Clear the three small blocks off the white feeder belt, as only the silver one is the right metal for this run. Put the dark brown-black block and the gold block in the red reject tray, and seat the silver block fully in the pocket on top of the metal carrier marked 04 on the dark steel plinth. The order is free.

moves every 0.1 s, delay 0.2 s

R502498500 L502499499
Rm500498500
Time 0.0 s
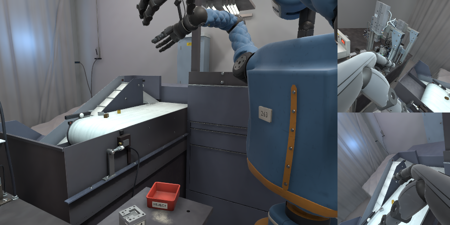C511 R485471508413550504504500600096t517487622i529606624m506607625r482607621e579448535 L500468384468558575590492544096t517513622i529394624m506393625r482393621e552490301

Rm500481499r501490501
R501499499m500456486r504458495 L501499500
Ri500499500m500444464r505437468
Rm500458457r504448448
Rm500481468r501476454
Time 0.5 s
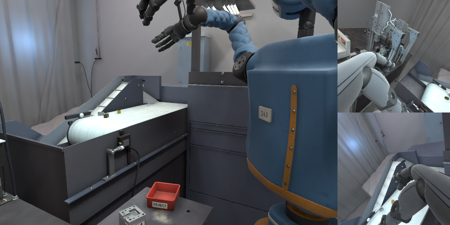C511 R485471508413550504504500600080t517487622i529606624m506563610r486564615e579448535 L500468384469558575590492544096t517513622i529394624m506393625r482393621e552490301

Rr500496476
Rm500498494r500500492
Rm500500496
hold
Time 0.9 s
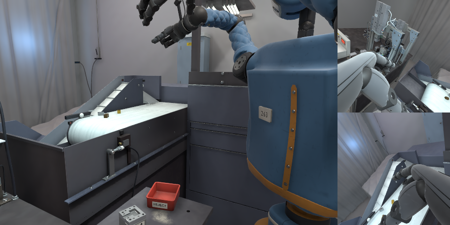C511 R485471508413550504504500600071t517487622i529605624m506544579r487540569e579448535 L500468384469558575590492544096t517513622i529394624m506393625r482393621e552490301

R501499503499500500500
R499499507498501500500
R497500512497501500500
R495502516496501500500
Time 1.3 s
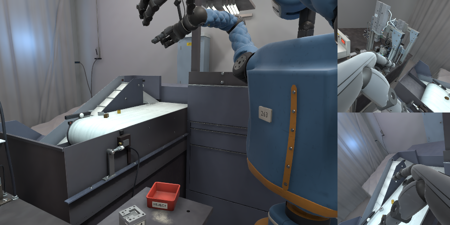C511 R484471510414550504505502600071t517487622i529605624m506544575r487540567e579449536 L500468384469558575590492544096t517513622i529394624m506393625r482393621e552490301

R493503521494502500500e501510507
R492504525493502499500
R491507529493502499500
R489511533492502499500
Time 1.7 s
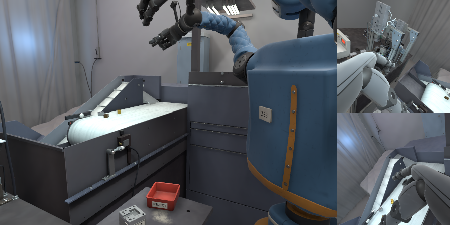C511 R481473517414551502507509599071t517487622i529605624m506544575r487540567e580453539 L500468384469558575590492544096t517513622i529394624m506393625r482393621e552490301

R488515535492502499500
R487518537492502499500e495524513
R486523537492501498500e493527513
R484528537493501498500e491528512
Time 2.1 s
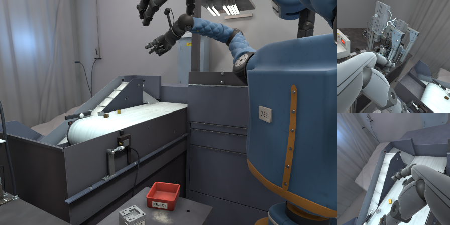C511 R475479532415553497510521597071t517487622i529605624m506544575r487540567e581462544 L500468384469558575590492544096t517513622i529394624m506393625r482393621e552490301

R483533535493500497500e489529511
R483536532494499497500e487529509
R482540529496499497500e485529508
R481542526497498496500e482528506
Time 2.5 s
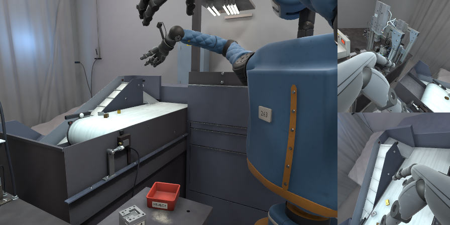C511 R466496550418556490511533594071t517487622i529605624m506544575r487540567e577477551 L500468384469558575590492544096t517513622i529394624m506393625r482393621e552490301

R481543522498497496500e481526504
R481543517499497496500e479524502
R481541513500496496500e479523501 L502498499
R481539510502495495500e478520499
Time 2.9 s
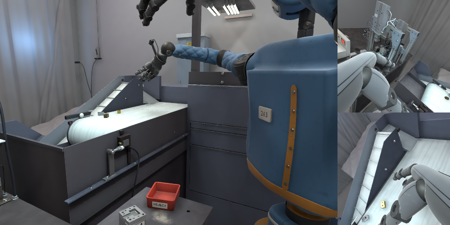C511 R457516560422560484509536593071t517487622i529605624m506544575r487540567e570489553 L500468384469558575590492544096t517513622i529394624m506393625r482393621e552490301

R482536507503495495500e478517498
R483534505504495496500e479515497
R484527504505495497500e479510496
R487524503505495496500e481509497
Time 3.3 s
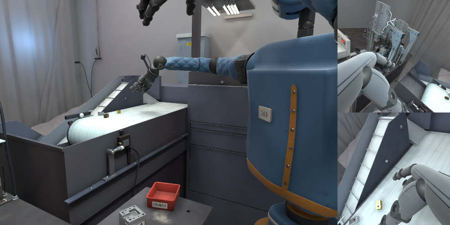C511 R449531563427566480504533594071t517487622i529605624m506544575r487540567e563495552 L500468384468558575590492544096t517513622i529394624m506393625r482393621e552490301

R488519502505495497500e483507496
R490515501505496497500e485505496
R492512501505496498500e486504496
R493509501504497498500e489503496
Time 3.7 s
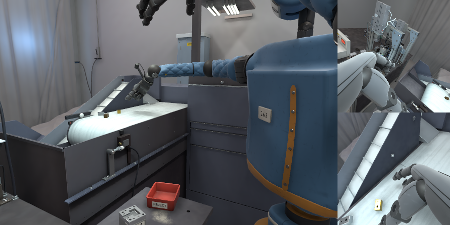C511 R442543565433572480497525597071t517487622i529605624m506544575r487540567e554499550 L500468384468558575590492544096t517513622i529394624m506393625r482393621e552490301

R495506500503498499500e490503497
R497502500502498499500
hold
R501498499
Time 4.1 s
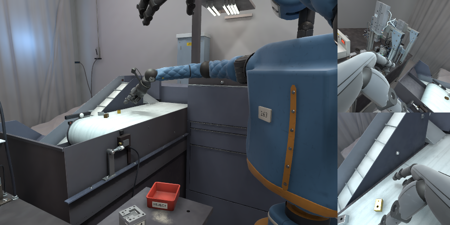C511 R440547566436574481494520598071t517487622i529605624m506544575r487540567e551500549 L500468384469558575590492544096t517513622i529394624m506393625r482393621e552490301

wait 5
R502496499
hold
R502497499
hold
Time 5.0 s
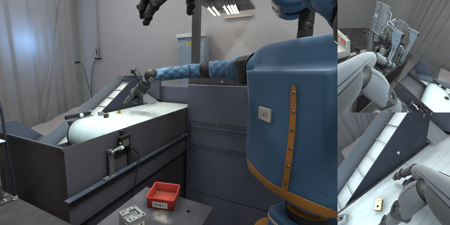C511 R440547565436574480493520598071t517487622i529605624m506544575r487540567e551500549 L500468384469558575590492544096t517513622i529394624m506393625r482393621e552490301

hold
R497504497501500500500t500502501i499494502
R492510496t500507502i499487502
R489514495t500511502i499484501
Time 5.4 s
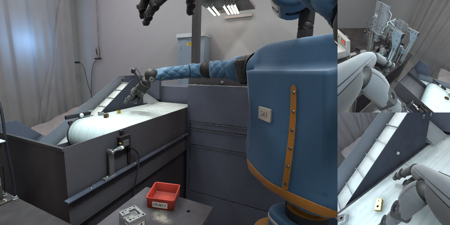C511 R439548565436575481493520598070t517487622i529604624m506544575r487540567e550501549 L500468384468558575590492544096t517513622i529394624m506393625r482393621e552490301

R488514495t500510501
R489512495t500512500i499491499
R490510495t500510500i499489500
R492507496t500511500i499488500
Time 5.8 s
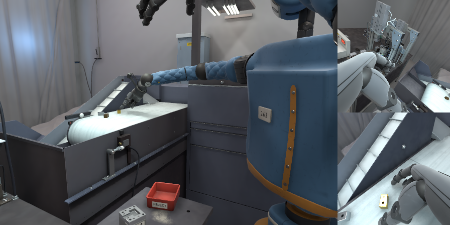C511 R433554563436575481493520598049t517500624i527587625m506544575r487540567e544503546 L500468384469558575590492544096t517513622i529394624m506393625r482393621e552490301

R494503497501500501500t500511500i500495500
R498500498t500510500i500496500
Rt500499500i500497500
R501498499t500508499i499485497m500500497r500500498
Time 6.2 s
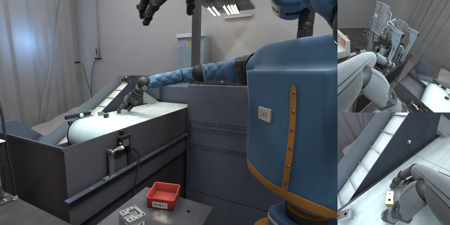C511 R430557562436574481493519598031t517513624i526577625m506544575r487540567e541504544 L500468384469558575590492544096t517513622i529394624m506393625r482393621e552490301

Rt500500499i500499500m500500499r500500499
Rt500504500i500500501
Rt500504500i500499501r500500501
Ri500496500m500500501
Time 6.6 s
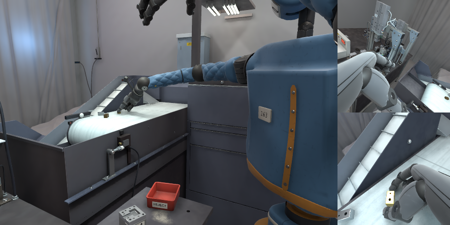C511 R430557562436574481493519598025t517516623i526572625m506544574r487540566e541505544 L500468384469558575590492544096t517513622i529394624m506393625r482393621e552490301

Rt500505500i500494500
Rt500505500i500495500
Ri500495500
Rt500504500i500499500
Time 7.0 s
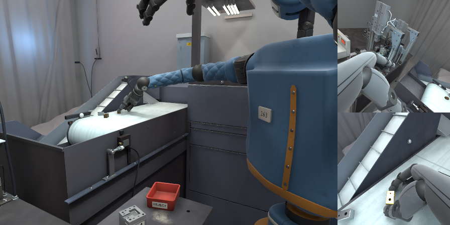C511 R430557562436574481493519598017t517522624i525566625m506544575r487540567e541505544 L500468384469558575590492544096t517513622i529394624m506393625r482393621e552490301

Ri500495498
Rt500508498i499490497m500500497r500500497
Rt501512497i499486496
R502496498m500500497r500500497
R506487491t502514497i499487496m500500497r500500497
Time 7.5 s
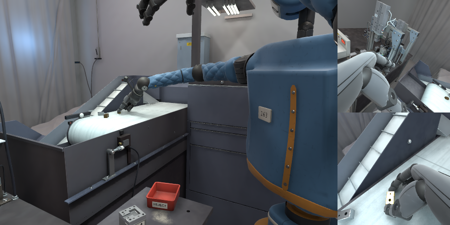C511 R430557562436574481493519598015t517523624i525565625m506544574r487540566e541504544 L500468384469558575590492544096t517513622i529394624m506393625r482393621e552490301

R511478482m500500497r500500497
R518480470m500500497r500500497
R523487458500500499500
R525491454500500498500m500500497r500500497
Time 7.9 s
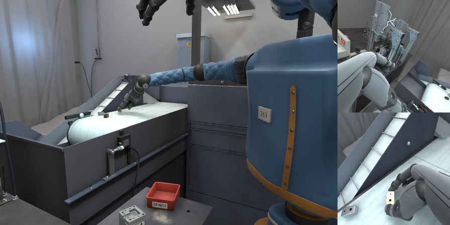C511 R432553558436574482493519598014t516524623i525564625m506544570r487540562e543503546 L500468384469558575590492544096t517513622i529394624m506393625r482393621e552490301

R525493453500500497500
R525495453500500497500
R525495452501500497500t503513497m500500497r500501498
R524496452501500497500
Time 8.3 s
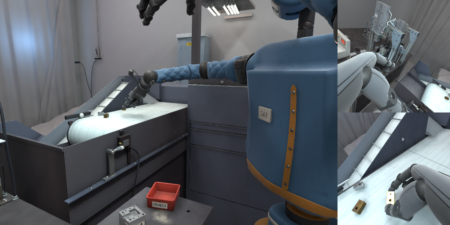C511 R443549539437576482494518598014t516524623i525564625m506544567r487540559e548501548 L500468384469558575590492544096t517513622i529394624m506393625r482393621e552490301

R523497452500500497500
R523497451500499497500m500501499r500502499
R523498450500499497500
R522499451500500497500e474506486
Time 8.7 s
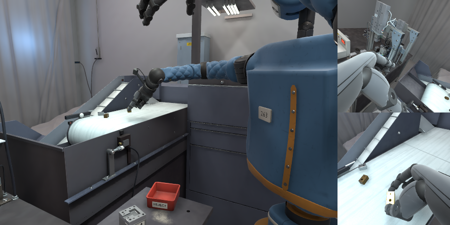C511 R453547519440578483495517598014t516524623i525564625m506544564r487541557e546502547 L500468384469558575590492544096t517513622i529394624m506393625r482393621e552490301

R521501451501500497500e470505483
R520504450501500497500
R519508450500500497500
R519512451500500497500
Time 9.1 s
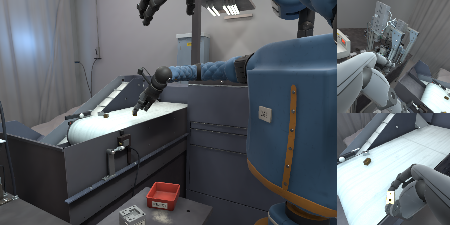C511 R463548497443581484495517599014t516524623i525564625m506545563r486543556e537504542 L500468384469558575590492544096t517513622i529394624m506393625r482393621e552489301

R519515453501500497500
R519519454501500497500t504513498e466508465
R519522455500500497500e467499463
R519523458500500497500e469496460
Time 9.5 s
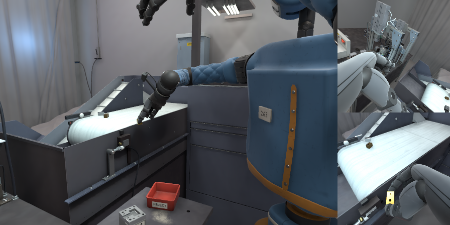C511 R471553476447583485496516599014t516524623i525564625m506545563r486543556e522510530 L500468384469558575590492544096t517513622i529394624m506393625r482393621e552489301

R519525460501500497500e471496457
R519527460501499497500e474496454
R520528461500499497500e478497451
R520530463500500497500e481496449
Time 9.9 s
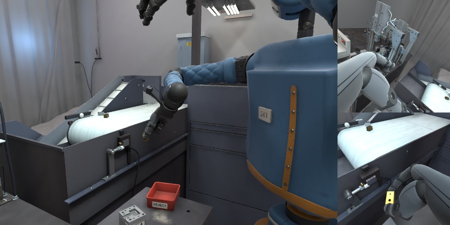C511 R481566455451586486497515599015t517524624i525564625m506545563r486543556e505509507 L500468384468558575590492544096t517513622i529394624m506393625r482393621e552489301

R518532465500500497500e484495447
R517535468500500498500e489500448
R515536472e495513456
R511533481500500499500
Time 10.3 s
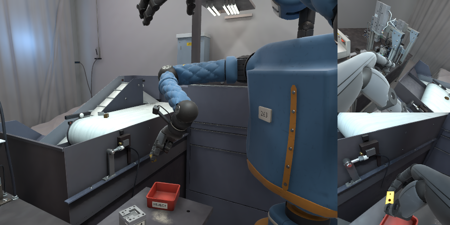C511 R488579440454588486497514599015t517524624i525564625m506545563r486543556e500507489 L500468384468558575590492544096t517513622i529394624m506393625r482393621e552490301

R507527490
R504514496
hold
hold
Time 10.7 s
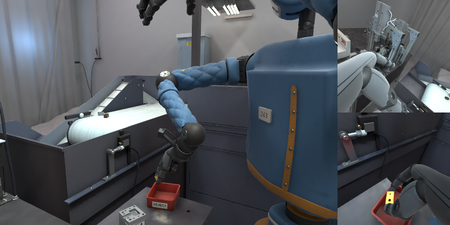C511 R493594432455588487498514599015t517524624i525564625m506545563r486543556e499514475 L500468384468558575590492544096t517513622i529394624m506393625r482393621e552490301

hold
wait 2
R500499501
hold
hold
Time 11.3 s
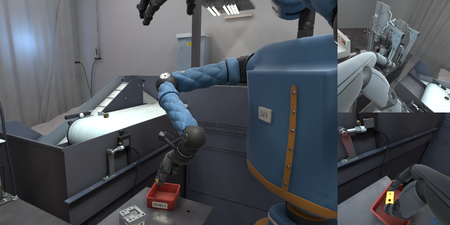C511 R493595431455588486497514599015t517524624i525564625m506545563r486543556e499515475 L500468384468558575590492544096t517513622i529394624m506393625r482393621e552490301

R501499501
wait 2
R501512503
R500525506500499500500
R500527505
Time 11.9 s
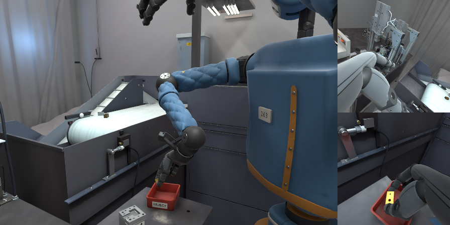C511 R493596432455588486497514599015t517524624i525564625m506545563r486543556e499515475 L500468384468558575590492544096t517513622i529394624m506393625r482393621e552490301

R501524503
R502518501
R501512501
R501505501500500499500
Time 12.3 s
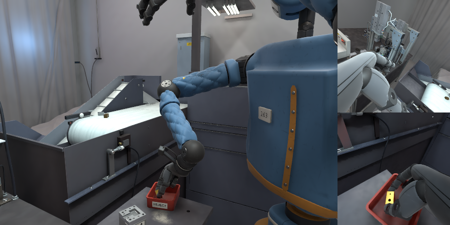C511 R492609433455588486497514599015t517524624i525564625m506545563r486543556e501523474 L500468384469558575590492544096t517513622i529394624m506393625r482393621e552490301

R501500500
hold
hold
Rt501507498i499494498
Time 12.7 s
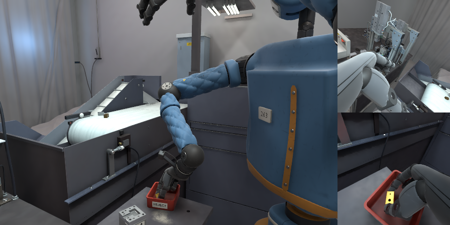C511 R493611433456589486497514599015t517524624i525564625m506545563r486543556e501524474 L500468384468558575590492544096t517513622i529394624m506393625r482393621e552490301

Rt500501500i500499500
Rt500499500i500501500
Rt500498500i500501500
Rt500498500i500502500
Rt500497500i500503500
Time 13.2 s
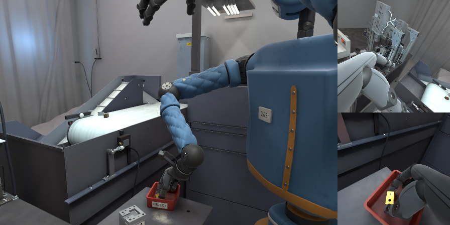C511 R493611433456589486497514599017t517522624i525566625m506545563r486543556e501524474 L500468384469558575590492544096t517513622i529394624m506393625r482393621e552490301

Rt500497500i500506500m500499504r500498504
Rt500499500m500498507r500497506
Rm500498507r500498507
Rt500501500m500500506r500499506
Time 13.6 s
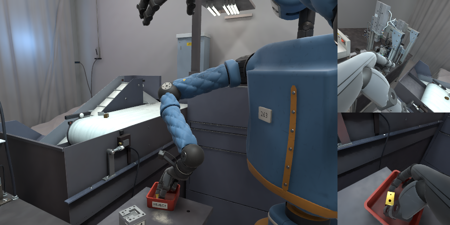C511 R493611433456589486497514599022t517519624i526571625m506544567r487541559e501524474 L500468384469558575590492544096t517513622i529394624m506393625r482393621e552490301

R500490502m500501505r500500504
R499475504t500501500r500500503
R496462510m500500502
R493456519500501501500
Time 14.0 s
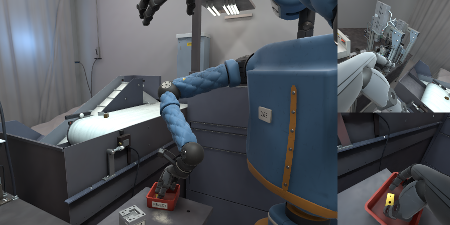C511 R492606434456589486497514599022t517520624i526572625m506544574r487540566e500521476 L500468384469558575590492544096t517513622i529394624m506393625r482393621e552490301

R490454525500502502500
R488455529500503503500e501465534
R488457531499503503500t500495500i500505500
R487458531499504503500t500494500i501507500
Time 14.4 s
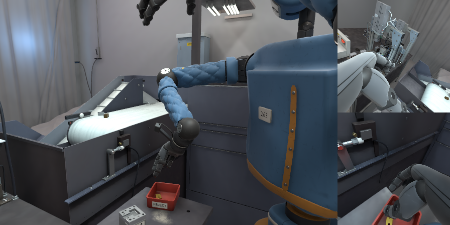C511 R488586444453587487499514599021t517520624i526572625m506544575r487540566e500507489 L500468384469558575590492544096t517513622i529394624m506393625r482393621e552490301

R486459532500504503500t500494500
R486460533500504503500
R485461534500504503500
R484462535500504504500
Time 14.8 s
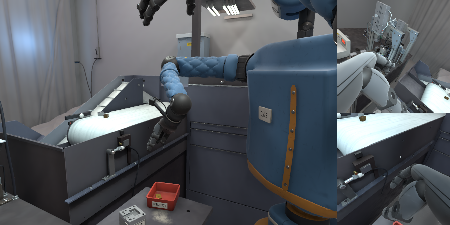C511 R482570457449585488503516599030t517515624i526579625m506544575r487540566e503497503 L500468384469558575590492544096t517513622i529394624m506393625r482393621e552490301

R482465537500504504500
R480468538500504503500
R478474540500504503500e525494529
R475483542500504504500e523498525
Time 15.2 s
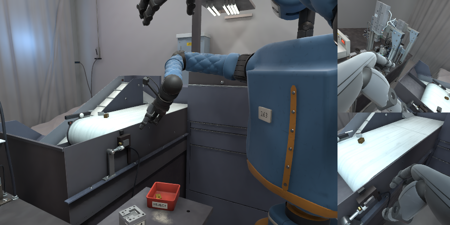C511 R472553475444582491509517598031t517514624i526579625m506544575r487540566e517489524 L500468384469558575590492544096t517513622i529394624m506393625r482393621e552490301

R472492543500504504500
R471499543500504504500
R471501544500504504500
R471502544500504504500
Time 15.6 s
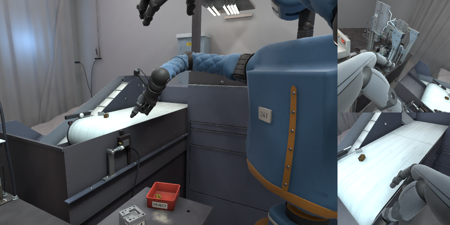C511 R461549492440580493513518598031t517514624i526579625m506544575r487540566e525490532 L500468384469558575590492544096t517513622i529394624m506393625r482393621e552490301

R472500544500504504500
R472497544501503504500e505501504
R472495543501503504500
R471495542500503503500
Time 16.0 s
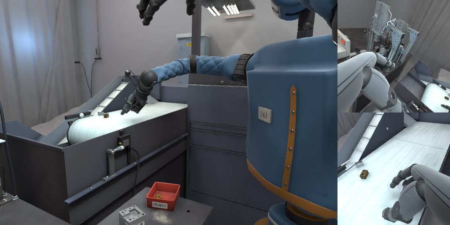C511 R448550512436577497518519597031t517514624i526579625m506544575r487540566e531494538 L500468384469558575590492544096t517513622i529394624m506393625r482393621e552490301

R472498536500502502500
R474501525500501502500
R482502513
R492500503
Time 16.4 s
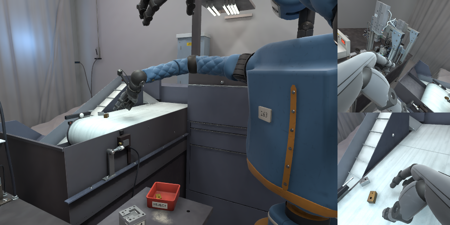C511 R433549531433575499521520596031t517514624i526579625m506544575r487540566e530494537 L500468384469558575590492544096t517513622i529394624m506393625r482393621e552490301

hold
hold
hold
R501499499
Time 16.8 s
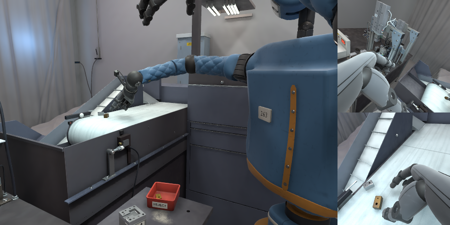C511 R431550532433574499521520596031t517514624i526579625m506544575r487540566e528494536 L500468384469558575590492544096t517513622i529394624m506393625r482393621e552490301

R500500499
R493505499500501500500
R485510499500503500500
R482512499501503500500
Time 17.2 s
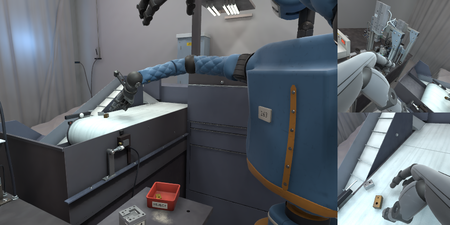C511 R429551532433574499521520596031t517514624i526579625m506544575r487540566e527494535 L500468384468558575590492544096t517513622i529394624m506393625r482393621e552490301

R484511499501502500500t500504500i500497500
R489507499500502500500t500505500
R494503500t500509499i499493499m500500498r500500499
R497501500t500501500i500499500m500500501r500500501
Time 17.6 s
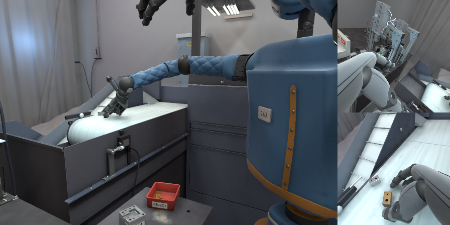C511 R422557532433575502525519595027t517516624i526577625m506544575r487540566e519495528 L500468384469558575590492544096t517513622i529394624m506393625r482393621e552490301

Ri500499500m500500501
Ri500501500m500500501r500500501
Ri500501500
hold
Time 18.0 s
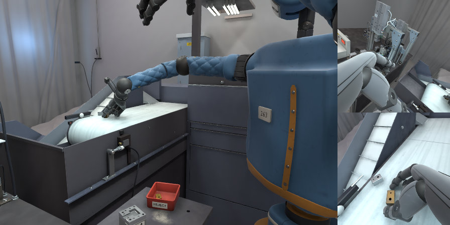C511 R421558532433574503525519595025t517518624i526575625m506544575r487540567e518496526 L500468384469558575590492544096t517513622i529394624m506393625r482393621e552489301

hold
R502497499
R503497499
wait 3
Rt500506500i499496500
hold
Ri499496500
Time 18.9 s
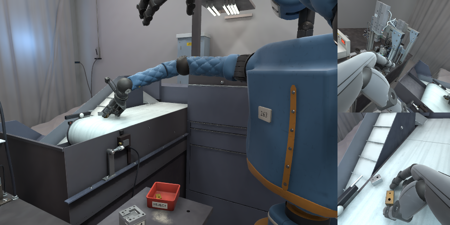C511 R421557532433574503525519595025t517518624i526575625m506544575r487540567e518495527 L500468384469558575590492544096t517513622i529394624m506393625r482393621e552490301

Rt500505500i499496500
Rt500504500i500496500
Rt500505500i499496500
Rt500500499i500498500
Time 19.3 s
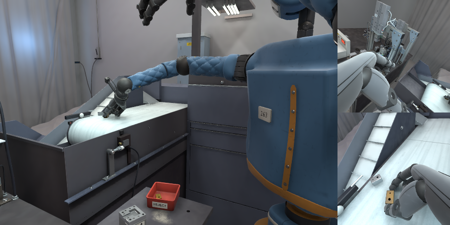C511 R421557532433574503525519595016t517524624i526570625m506544575r487540567e518495527 L500468384469558575590492544096t517513622i529394624m506393625r482393621e552490301

Rt501504499i500496499m500500499r500500499
Rt501509498i499491498m500500497r500500497
Rt501514497i499488497
R505492495m500500497r500500497e500494499
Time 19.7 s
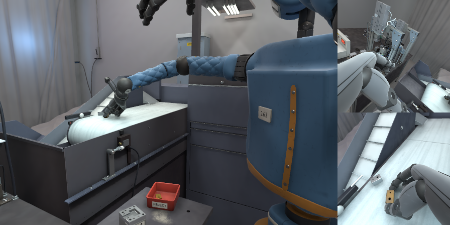C511 R421557532433574503525519595014t517525623i525568625m506544574r487540567e518495527 L500468384469558575590492544096t517513622i529394624m506393625r482393621e552490301

R511481488t502514497i499488497m500500497r500500497
R519477477500500499500t503513497i499487496m500500497r500500497
R529482466500500497500m500500497r500500497
R534488460500500495500m500500497r500500497
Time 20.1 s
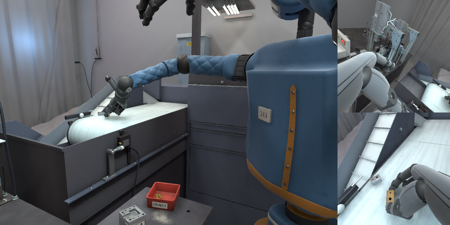C511 R423554530433574503525519595012t515527623i525568625m506544571r487540563e520493528 L500468384469558575590492544096t517513622i529394624m506393625r482393621e552490301

R534491458500500492500
R534494458500499491500m500500497r500501497
R534494457499499491500e492490491
R535495457499499491500m500500497
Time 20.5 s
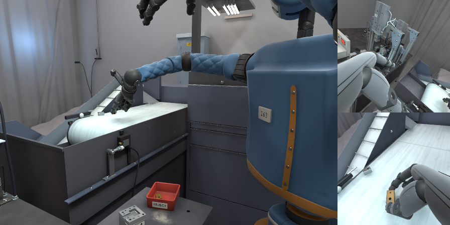C511 R437549514439579503526517595012t516527623i525567625m506544567r487540559e522490530 L500468384469558575590492544096t517513622i529394624m506393625r482393621e552490301

R535496457500499491500m500501498r500501499
R534498456500499491500
R533501455500499491500
R532506456500500490500
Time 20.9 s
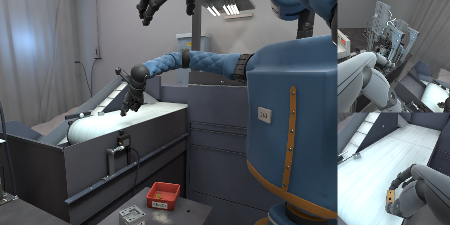C511 R452548495450586501527514595012t516527623i525567625m506544564r487541557e519487526 L500468384469558575590492544096t517513622i529394624m506393625r482393621e552490301

R531512457499500490500e480499471
R529518458499499491500e480500468
R529523459500499491500
R529525461500499491500
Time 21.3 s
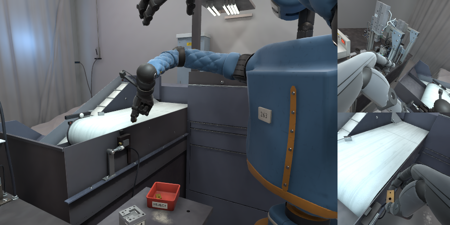C511 R468552474463593501528510596012t516527623i525567625m506545564r487542557e510485513 L500468384469558575590492544096t517513622i529394624m506393625r482393621e552489301

R528526462499499491500e483505463
R528527463499499491500e485504462
R528527464500499491500
R528529466500499491500
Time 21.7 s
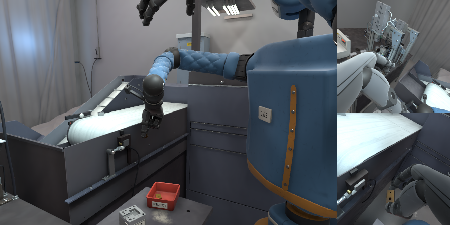C511 R479563459474597500527507596012t516527623i525567625m506545564r487542557e504488501 L500468384469558575590492544096t517513622i529394624m506393625r482393621e552490301

R527531466499499491500
R525533468499499492500
R523535471500499494500
R519535477500500496500t504513497r500501499
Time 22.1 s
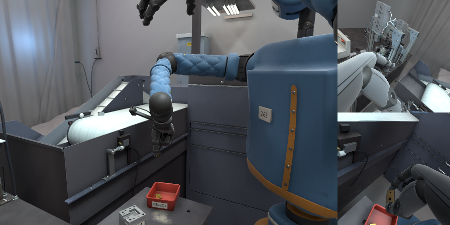C511 R493578441489599500527503596012t516527623i525567625m506545564r487542557e498499481 L500468384468558575590492544096t517513622i529394624m506393625r482393621e552489301

R513531485
R507522493
R503509498
hold
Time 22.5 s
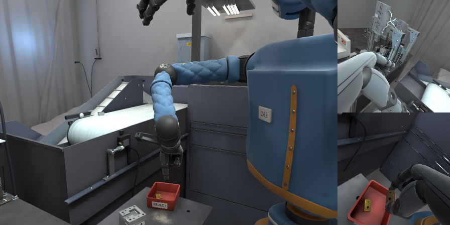C511 R500592433495600501527501596013t516527624i525567625m506545564r486543556e498508472 L500468384468558575590492544096t517513622i529394624m506393625r482393621e552489301

hold
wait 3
R500499501
hold
hold
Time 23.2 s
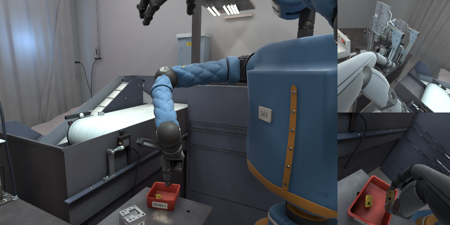C511 R500595432494600500527501596013t517527624i525567625m506545564r486543556e498509471 L500468384468558575590492544096t517513622i529394624m506393625r482393621e552489301

hold
R502512500500499500500
R502524500
R502527501
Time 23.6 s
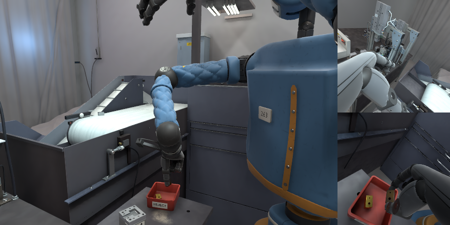C511 R500597432494600500526501597013t517527624i525567625m506545564r486543556e498511471 L500468384468558575590492544096t517513622i529394624m506393625r482393621e552489301

R501524501499499500500
R501518500
R501511500e501506494
R501505501500500500500
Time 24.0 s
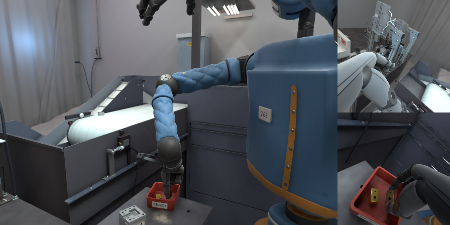C511 R501607432495600500525501597013t517527624i525567625m506545564r486543556e499516469 L500468384469558575590492544096t517513622i529394624m506393625r482393621e552489301

hold
hold
Rt502510498i499490498
R501499500t501503499i500497499
Rt500499500i500501500
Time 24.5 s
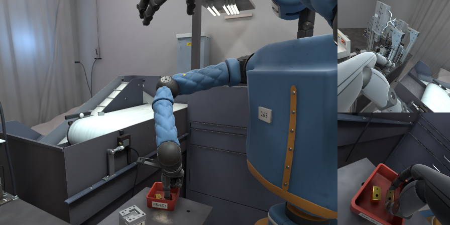C511 R501610432495600500525502597013t517527624i525567625m506545564r486543556e500518468 L500468384468558575590492544096t517513622i529394624m506393625r482393621e552490301

Rt500499500i500501500
Rt500498500i500502500
Rt500498500i500502500
Rt500496500i500504500
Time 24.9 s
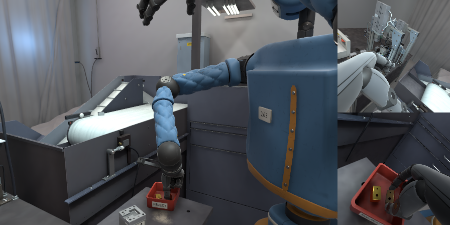C511 R501610432495600500525502597015t517525624i526569625m506545564r486543556e500518468 L500468384469558575590492544096t517513622i529394624m506393625r482393621e552490301

Rt500496500i500502500m500499502r500499502
Rm500500506r500498506
Rm500500506r500498507
R500496501m500500506r500498507
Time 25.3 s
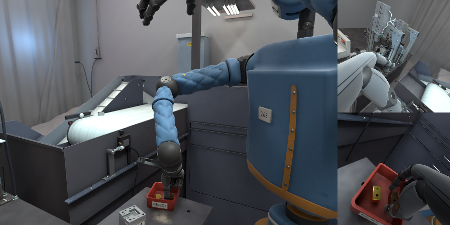C511 R501610432495600500525502597020t517522624i526572625m506545564r486543556e500518468 L500468384469558575590492544096t517513622i529394624m506393625r482393621e552490301

R499482503m500500505r500499505
R497467507m500499504
R492459517500499501500m500500503r500500502
R488457526500498503500
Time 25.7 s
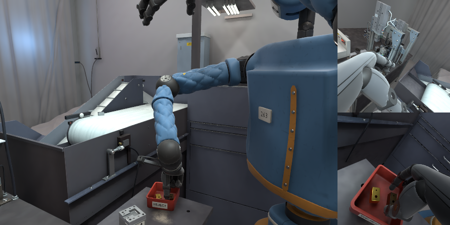C511 R500605433495600500525502597021t516520624i526572625m506544572r487540565e499513471 L500468384469558575590492544096t517513622i529394624m506393625r482393621e552490301

R486457531500497504500m500500501
R485458533500496506500
R484460534500495507500
R484461535500494507500
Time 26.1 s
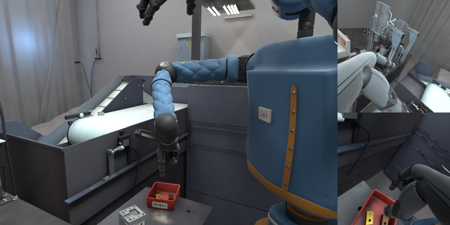C511 R494586445490599499521504598021t516520624i526572625m506544575r487540567e499499487 L500468384469558575590492544096t517513622i529394624m506393625r482393621e552490301

R484462536499494507500e516473541
R483463537499494507500e519476539
R482464537499495508500
R480466538499495508500
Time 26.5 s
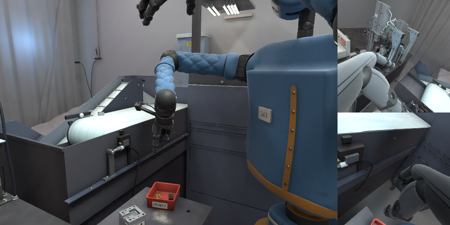C511 R486569460479598495511507599021t516520624i526572625m506544575r487540567e506487506 L500468384469558575590492544096t517513622i529394624m506393625r482393621e552489301

R478468538499494507500
R478471540499494507500
R475476541499495508500
R473482542499495508500
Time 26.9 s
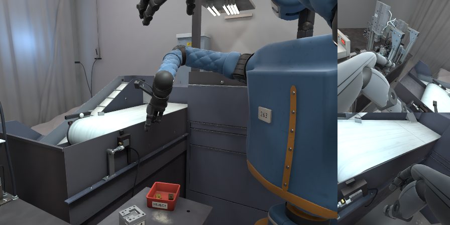C511 R477556475470595491503510599021t516520624i526572625m506544575r487540567e516484521 L500468384469558575590492544096t517513622i529394624m506393625r482393621e552490301

R470490542498495507500
R469497543498495507500
R468501543498494508500e523521519 Le500501500
R468503544498494508500
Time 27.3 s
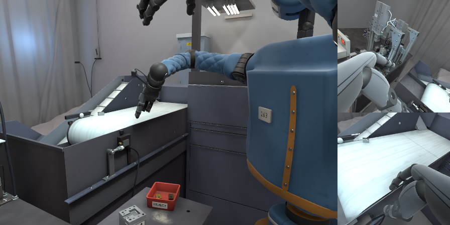C511 R464549493461591485493513599021t517520624i526572625m506544575r487540567e530489536 L500468384469558575590492544096t517513622i529394624m506393625r482393621e552490301

R469503545497495508500
R470501544497495508500
R471498544497494508500
R471496545497494507500
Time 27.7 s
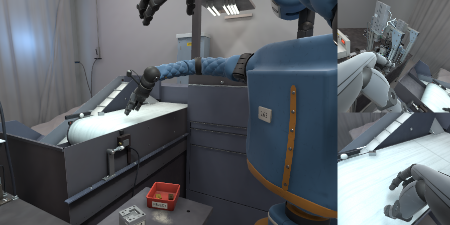C511 R448550515453585477482516597021t517520624i526572625m506544575r487540567e541497545 L500468384469558575590492544096t517513622i529394624m506393625r482393621e552490301

R471495546496495507500
R470495545496495507500
R469495543497496506500
R468495540498497505500e476492487
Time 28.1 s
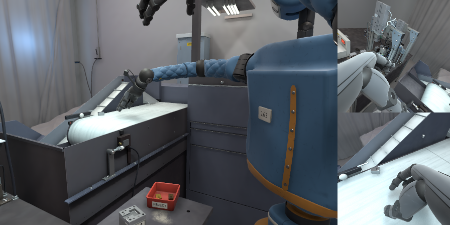C511 R436549533448580469473519594021t517520624i526572625m506544575r487540567e543499546 L500468384468558575590492544096t517513622i529394624m506393625r482393621e552490301

R471498529499498504500e470491483
R475499517e470494481
R485500506e480499486
R495499500
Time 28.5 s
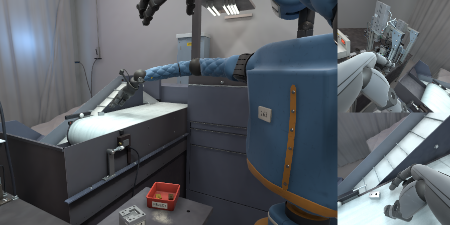C511 R421549551445575464466520592021t517520624i526572625m506544575r487540567e533496539 L500468384468558575590492544096t517513622i529394624m506393625r482393621e552490301

hold
hold
hold
hold
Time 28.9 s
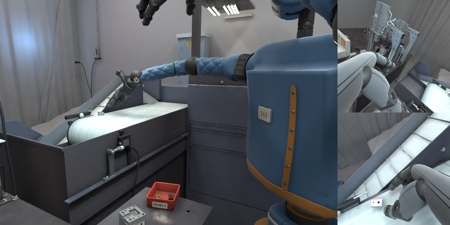C511 R418549553444574464467520592021t517520624i526572625m506544575r487540567e531496538 L500468384468558575590492544096t517513622i529394624m506393625r482393621e552490301

R501498498
R502498497
hold
hold
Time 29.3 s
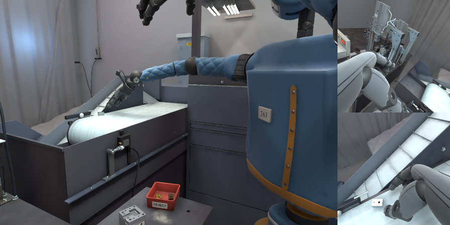C511 R418549552444575464467520592021t517520624i526572625m506544575r487540567e531496538 L500468384469558575590492544096t517513622i529394624m506393625r482393621e552490301

hold
R494505495
R487511491
R485512488500499500500
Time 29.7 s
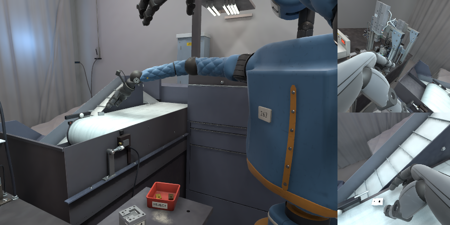C511 R417551551444574464467520592021t517520624i526572625m506544575r487540567e530496537 L500468384468558575590492544096t517513622i529394624m506393625r482393621e552490301

R487510490t500503500i500497500
R491507493
R495504495500500501500t501508499i500493499m500500498r500500498
R498500497t500501500i500499500m500500501r500501500
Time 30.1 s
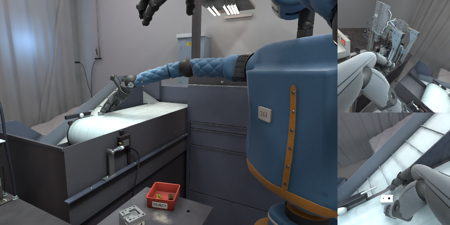C511 R411556548444575463466520592019t517522624i526571625m506544575r487540567e523498532 L500468384469558575590492544096t517513622i529394624m506393625r482393621e552490301

Rt501505499i500495499m500500499r500500499
Rt500498500i500502500m500500501r500500501
R502498499
hold
hold
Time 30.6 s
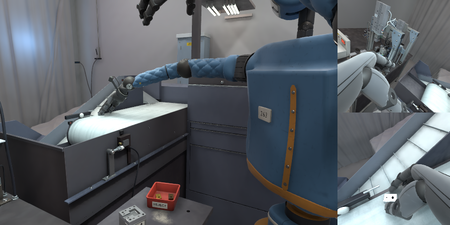C511 R410557547444574463465520592012t517527623i525566624m506544574r487540566e521499530 L500468384469558575590492544096t517513622i529394624m506393625r482393621e552490301

R503497500
hold
hold
hold
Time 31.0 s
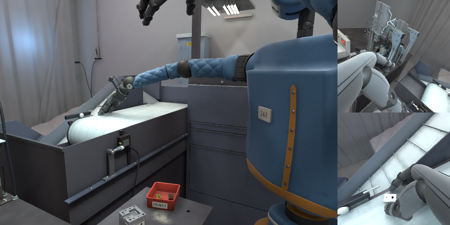C511 R410557547444574463466520592016t517524623i526569624m506544575r487540566e522499530 L500468384469558575590492544096t517513622i529394624m506393625r482393621e552490301

Rt500502500i500499500
R502497499t500504500i500497500
hold
Rt500504500i500497500
Ri500497500
Rt500503500i500497500
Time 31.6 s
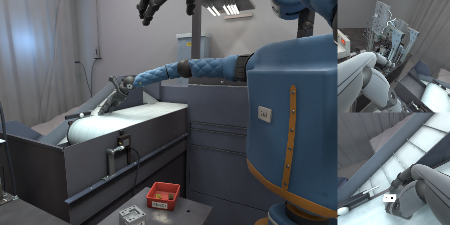C511 R410556547444574463466520592011t517527623i525566624m506544575r487540566e522499530 L500468384469558575590492544096t517513622i529394624m506393625r482393621e552490301

Rt500503500i500497500
Rt500503500i500497500
Rt500503500i500496500
Rt500499500i500501500
Rt500503499i500497499m500500499
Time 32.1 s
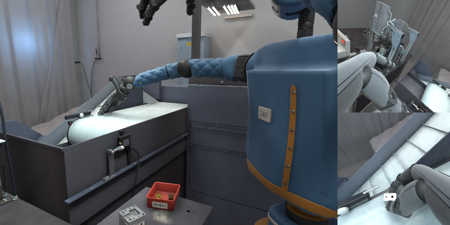C511 R410556547444574463466520592005t517531624i525562625m506544575r487540566e522499530 L500468384469558575590492544096t517513622i529394624m506393625r482393621e552490301

Rt500507498i499493498m500500497r500500497
R503496497t501510497i499491497
R506486490m500500497r500500497
R510476482500499500500t502509498i499491497m500500497r500500497
R516475469500496500500m500500497r500500497
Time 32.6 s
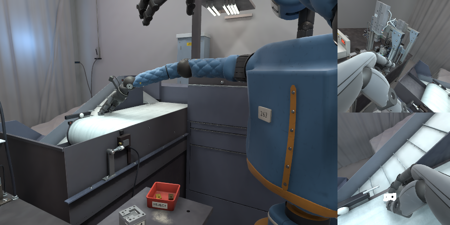C511 R410556547444574463466520592004t516532623i525561624m506544572r487540564e522498531 L500468384469558575590492544096t517513622i529394624m506393625r482393621e552490301

R521479458500493500500m500500497r500500497
R522483454500489500500m500500497r500500497
R523486453500485500500
R524489453499483500500m500500497r500501498
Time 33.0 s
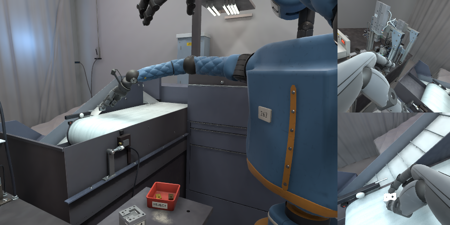C511 R417546532447574459459519589003t516533623i525561624m506544569r487540560e532494539 L500468384469558575590492544096t517513622i529394624m506393625r482393621e552490301

R526491454499483499500
R527493454500482499500
R528495454500482500500m500501498r500501499
R529497455499482500500
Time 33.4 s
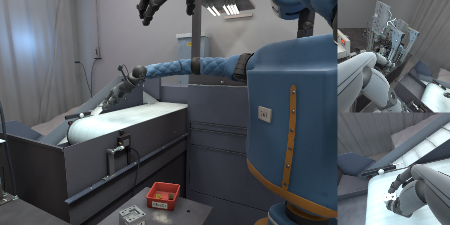C511 R428542511458574448438520576003t516533623i525561624m506544565r487541558e539496543 L500468384469558575590492544096t517513622i529394624m506393625r482393621e552490301

R531500456500482499500
R532503457500483500500
R533506459499483500500
R534508460499482500500
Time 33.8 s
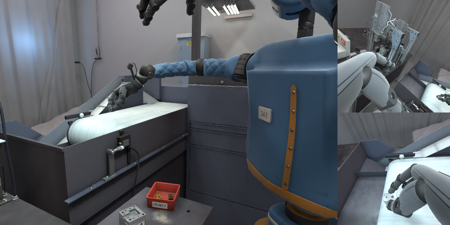C511 R440542494472574440422519560004t516533623i525561624m506545564r487542557e542498545 L500468384469558575590492544096t517513622i529394624m506393625r482393621e552490301

R534510460500482500500
R532513460500483499500
R531515460500483499500
R528517459500483500500
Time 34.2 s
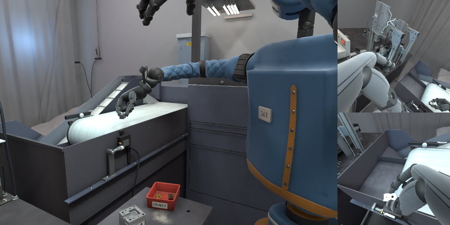C511 R457547474490574434408519535004t516533623i525561624m506545564r487542557e545500546 L500468384469558575590492544096t517513622i529394624m506393625r482393621e552490301

R526519458500483500500e479495490
R522521456499483500500
R517522455499483500500
R511525455500483500500
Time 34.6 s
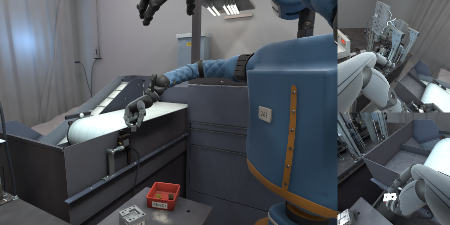C511 R469556455508574434402520510004t516532623i525561624m506545564r487542557e537498542 L500468384469558575590492544096t517513622i529394624m506393625r482393621e552490301

R506525454500484500500
R501525453500484500500
R497525454500484500500t503509497r500501499
R494526454500484500500e462509453
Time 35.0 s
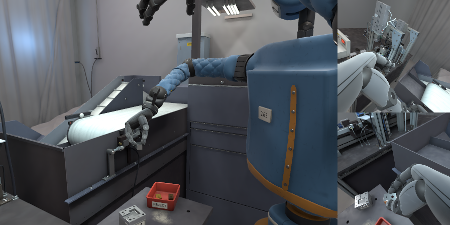C511 R474567435526574438403520484004t516532623i525561624m506545564r487542557e520498529 L500468384468558575590492544096t517513622i529394624m506393625r482393621e552490301

R492528455500485501500e469522454
R492529457500489501500e476530457
R494530461500492501500e482531459
R498527470
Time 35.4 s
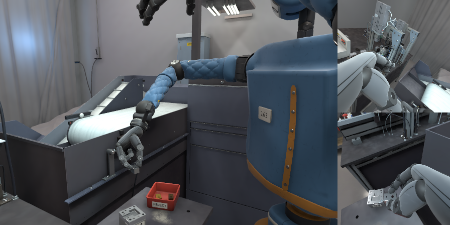C511 R472578417538574445409520464004t517533623i525561624m506545564r486543556e509503514 L500468384468558575590492544096t517513622i529394624m506393625r482393621e552489301

R501522479
R502513490500500500500
hold
hold
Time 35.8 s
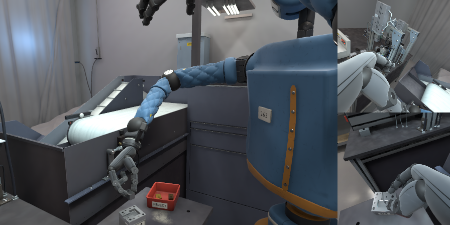C511 R471592403542574448412520457004t517533623i525561624m506545564r486543556e503514498 L500468384468558575590492544096t517513622i529394624m506393625r482393621e552489301

hold
hold
hold
R501498500
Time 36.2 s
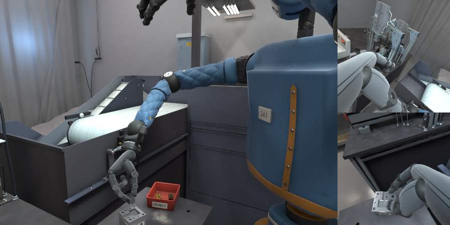C511 R470592403543574448412520456004t517533623i525561624m506545564r486543556e503514499 L500468384468558575590492544096t517513622i529394624m506393625r482393621e552489301

R500498501
hold
R502499500
hold
hold
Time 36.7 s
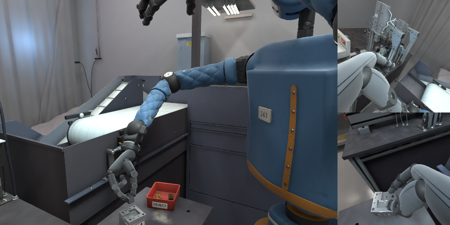C511 R470592403543574448412520457004t517533623i525561624m506545564r486543556e503514499 L500468384469558575590492544096t517513622i529394624m506393625r482393621e552490301

R506501495500501501500
R511505490e497500490
R511507489500501500500e498505491
R510508491e499507492
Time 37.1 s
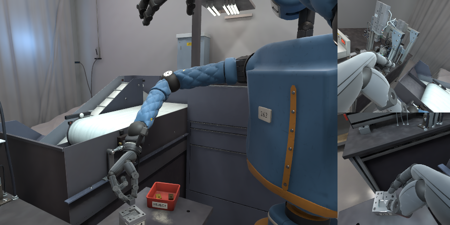C511 R472594401541574448412519457004t517533623i525561624m506545564r486543556e502513497 L500468384469558575590492544096t517513622i529394624m506393625r482393621e552489301

R507505494500501500500
R505501497
hold
hold
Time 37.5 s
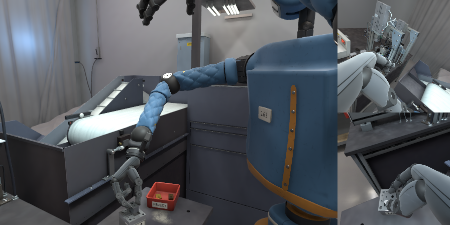C511 R474596398541574447411520458004t517533623i525561624m506545564r486543556e502516495 L500468384469558575590492544096t517513622i529394624m506393625r482393621e552489301

hold
hold
hold
R503499499
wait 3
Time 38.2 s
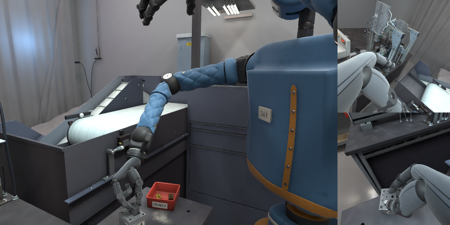C511 R475597398541574447411520458004t517533623i525561624m506545564r486543556e502516495 L500468384469558575590492544096t517513622i529394624m506393625r482393621e552489301

hold
R502499500
R502501501500501500500
R502503501
R502503500
R502503499
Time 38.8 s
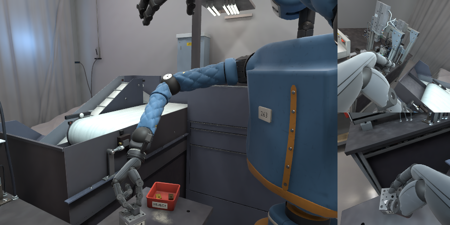C511 R475597398541574447411520459004t517533623i525561624m506545564r486543556e503517495 L500468384468558575590492544096t517513622i529394624m506393625r482393621e552489301

R502502500
R502500500
hold
hold
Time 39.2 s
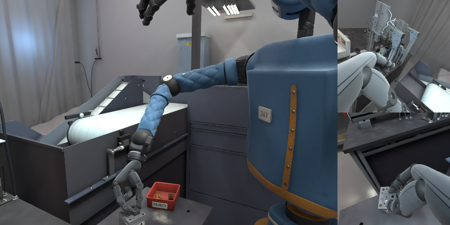C511 R475599398541574447411520459004t517533623i525561624m506545564r486543556e503518494 L500468384469558575590492544096t517513622i529394624m506393625r482393621e552489301

Rt502506499i499493498
Rt501502499i500498499
Rt500499500i500501500
Rt500499500
Rt500498500i500502500
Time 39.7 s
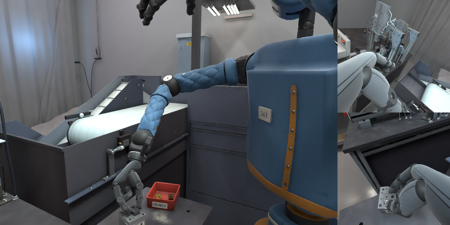C511 R475599398541574447411520459005t517532623i525562624m506545564r486543556e503518494 L500468384469558575590492544096t517513622i529394624m506393625r482393621e552489301

Rt500498500i500502500
Rt500497500i500503500
Rt500497500m500499504r500499503
R503496500t500497500i500502500m500499507r500499505
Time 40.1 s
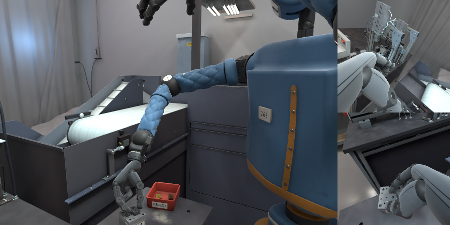C511 R475599398541574447411520459009t517529623i525564624m506545564r486543556e503518494 L500468384469558575590492544096t517513622i529394624m506393625r482393621e552489301

R503482503m500498507r500499505
R502467508t500496500i500503500m500500506r500499505
R503458519t500491501i501509501m500500504r500499505
R504457527t500489501i501511501m500501503r500499504
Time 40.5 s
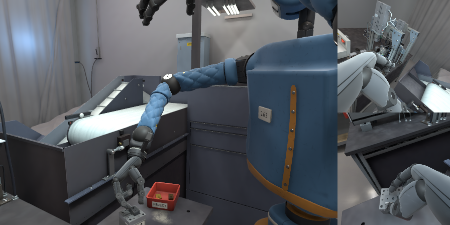C511 R475594399541574447411520459012t517526623i525566624m506543571r487542561e503516496 L500468384469558575590492544096t517513622i529394624m506393625r482393621e552490301

R504464527i501508500r500499503e510476528
R504473522m500500501e509483521
R503485512m500500501e505492511
Re501498502
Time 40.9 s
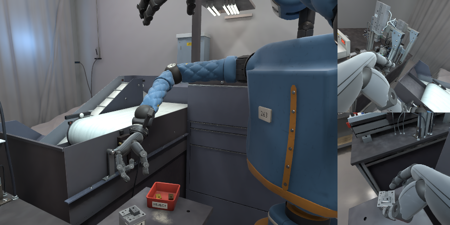C511 R475576411540574447411519459028t517516624i526577625m506544574r487540566e507503511 L500468384469558575590492544096t517513622i529394624m506393625r482393621e552490301

hold
hold
hold
hold
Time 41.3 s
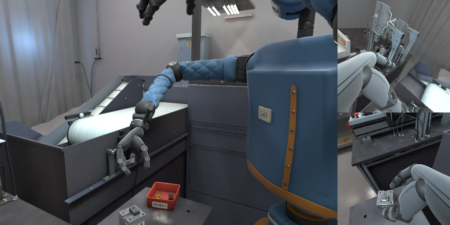C511 R475576412541574447411520459029t516515624i526577625m506544575r487540567e508503512 L500468384469558575590492544096t517513622i529394624m506393625r482393621e552490301

R502498500500500501500
hold
hold
hold
R501499499
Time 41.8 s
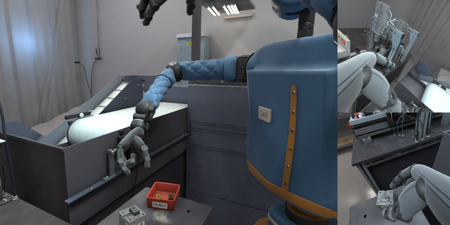C511 R476575412540574447411519459029t516515624i526577625m506544575r487540567e508503512 L500468384469558575590492544096t517513622i529394624m506393625r482393621e552490301

hold
hold
hold
hold
hold
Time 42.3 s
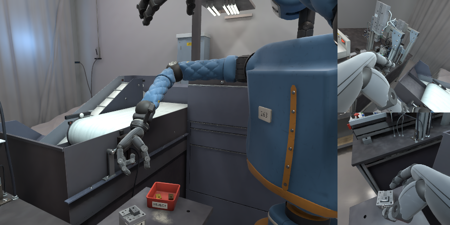C511 R475575412540574447411519459029t516515624i526577625m506544575r487540567e508503512 L500468384469558575590492544096t517513622i529394624m506393625r482393621e552490301

hold
hold
hold
hold
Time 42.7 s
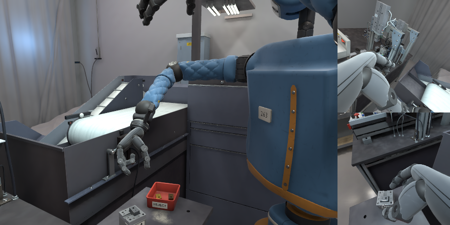C511 R475575412540574447411519459029t516515624i526577625m506544575r487540567e508503512 L500468384468558575590492544096t517513622i529394624m506393625r482393621e552490301

done
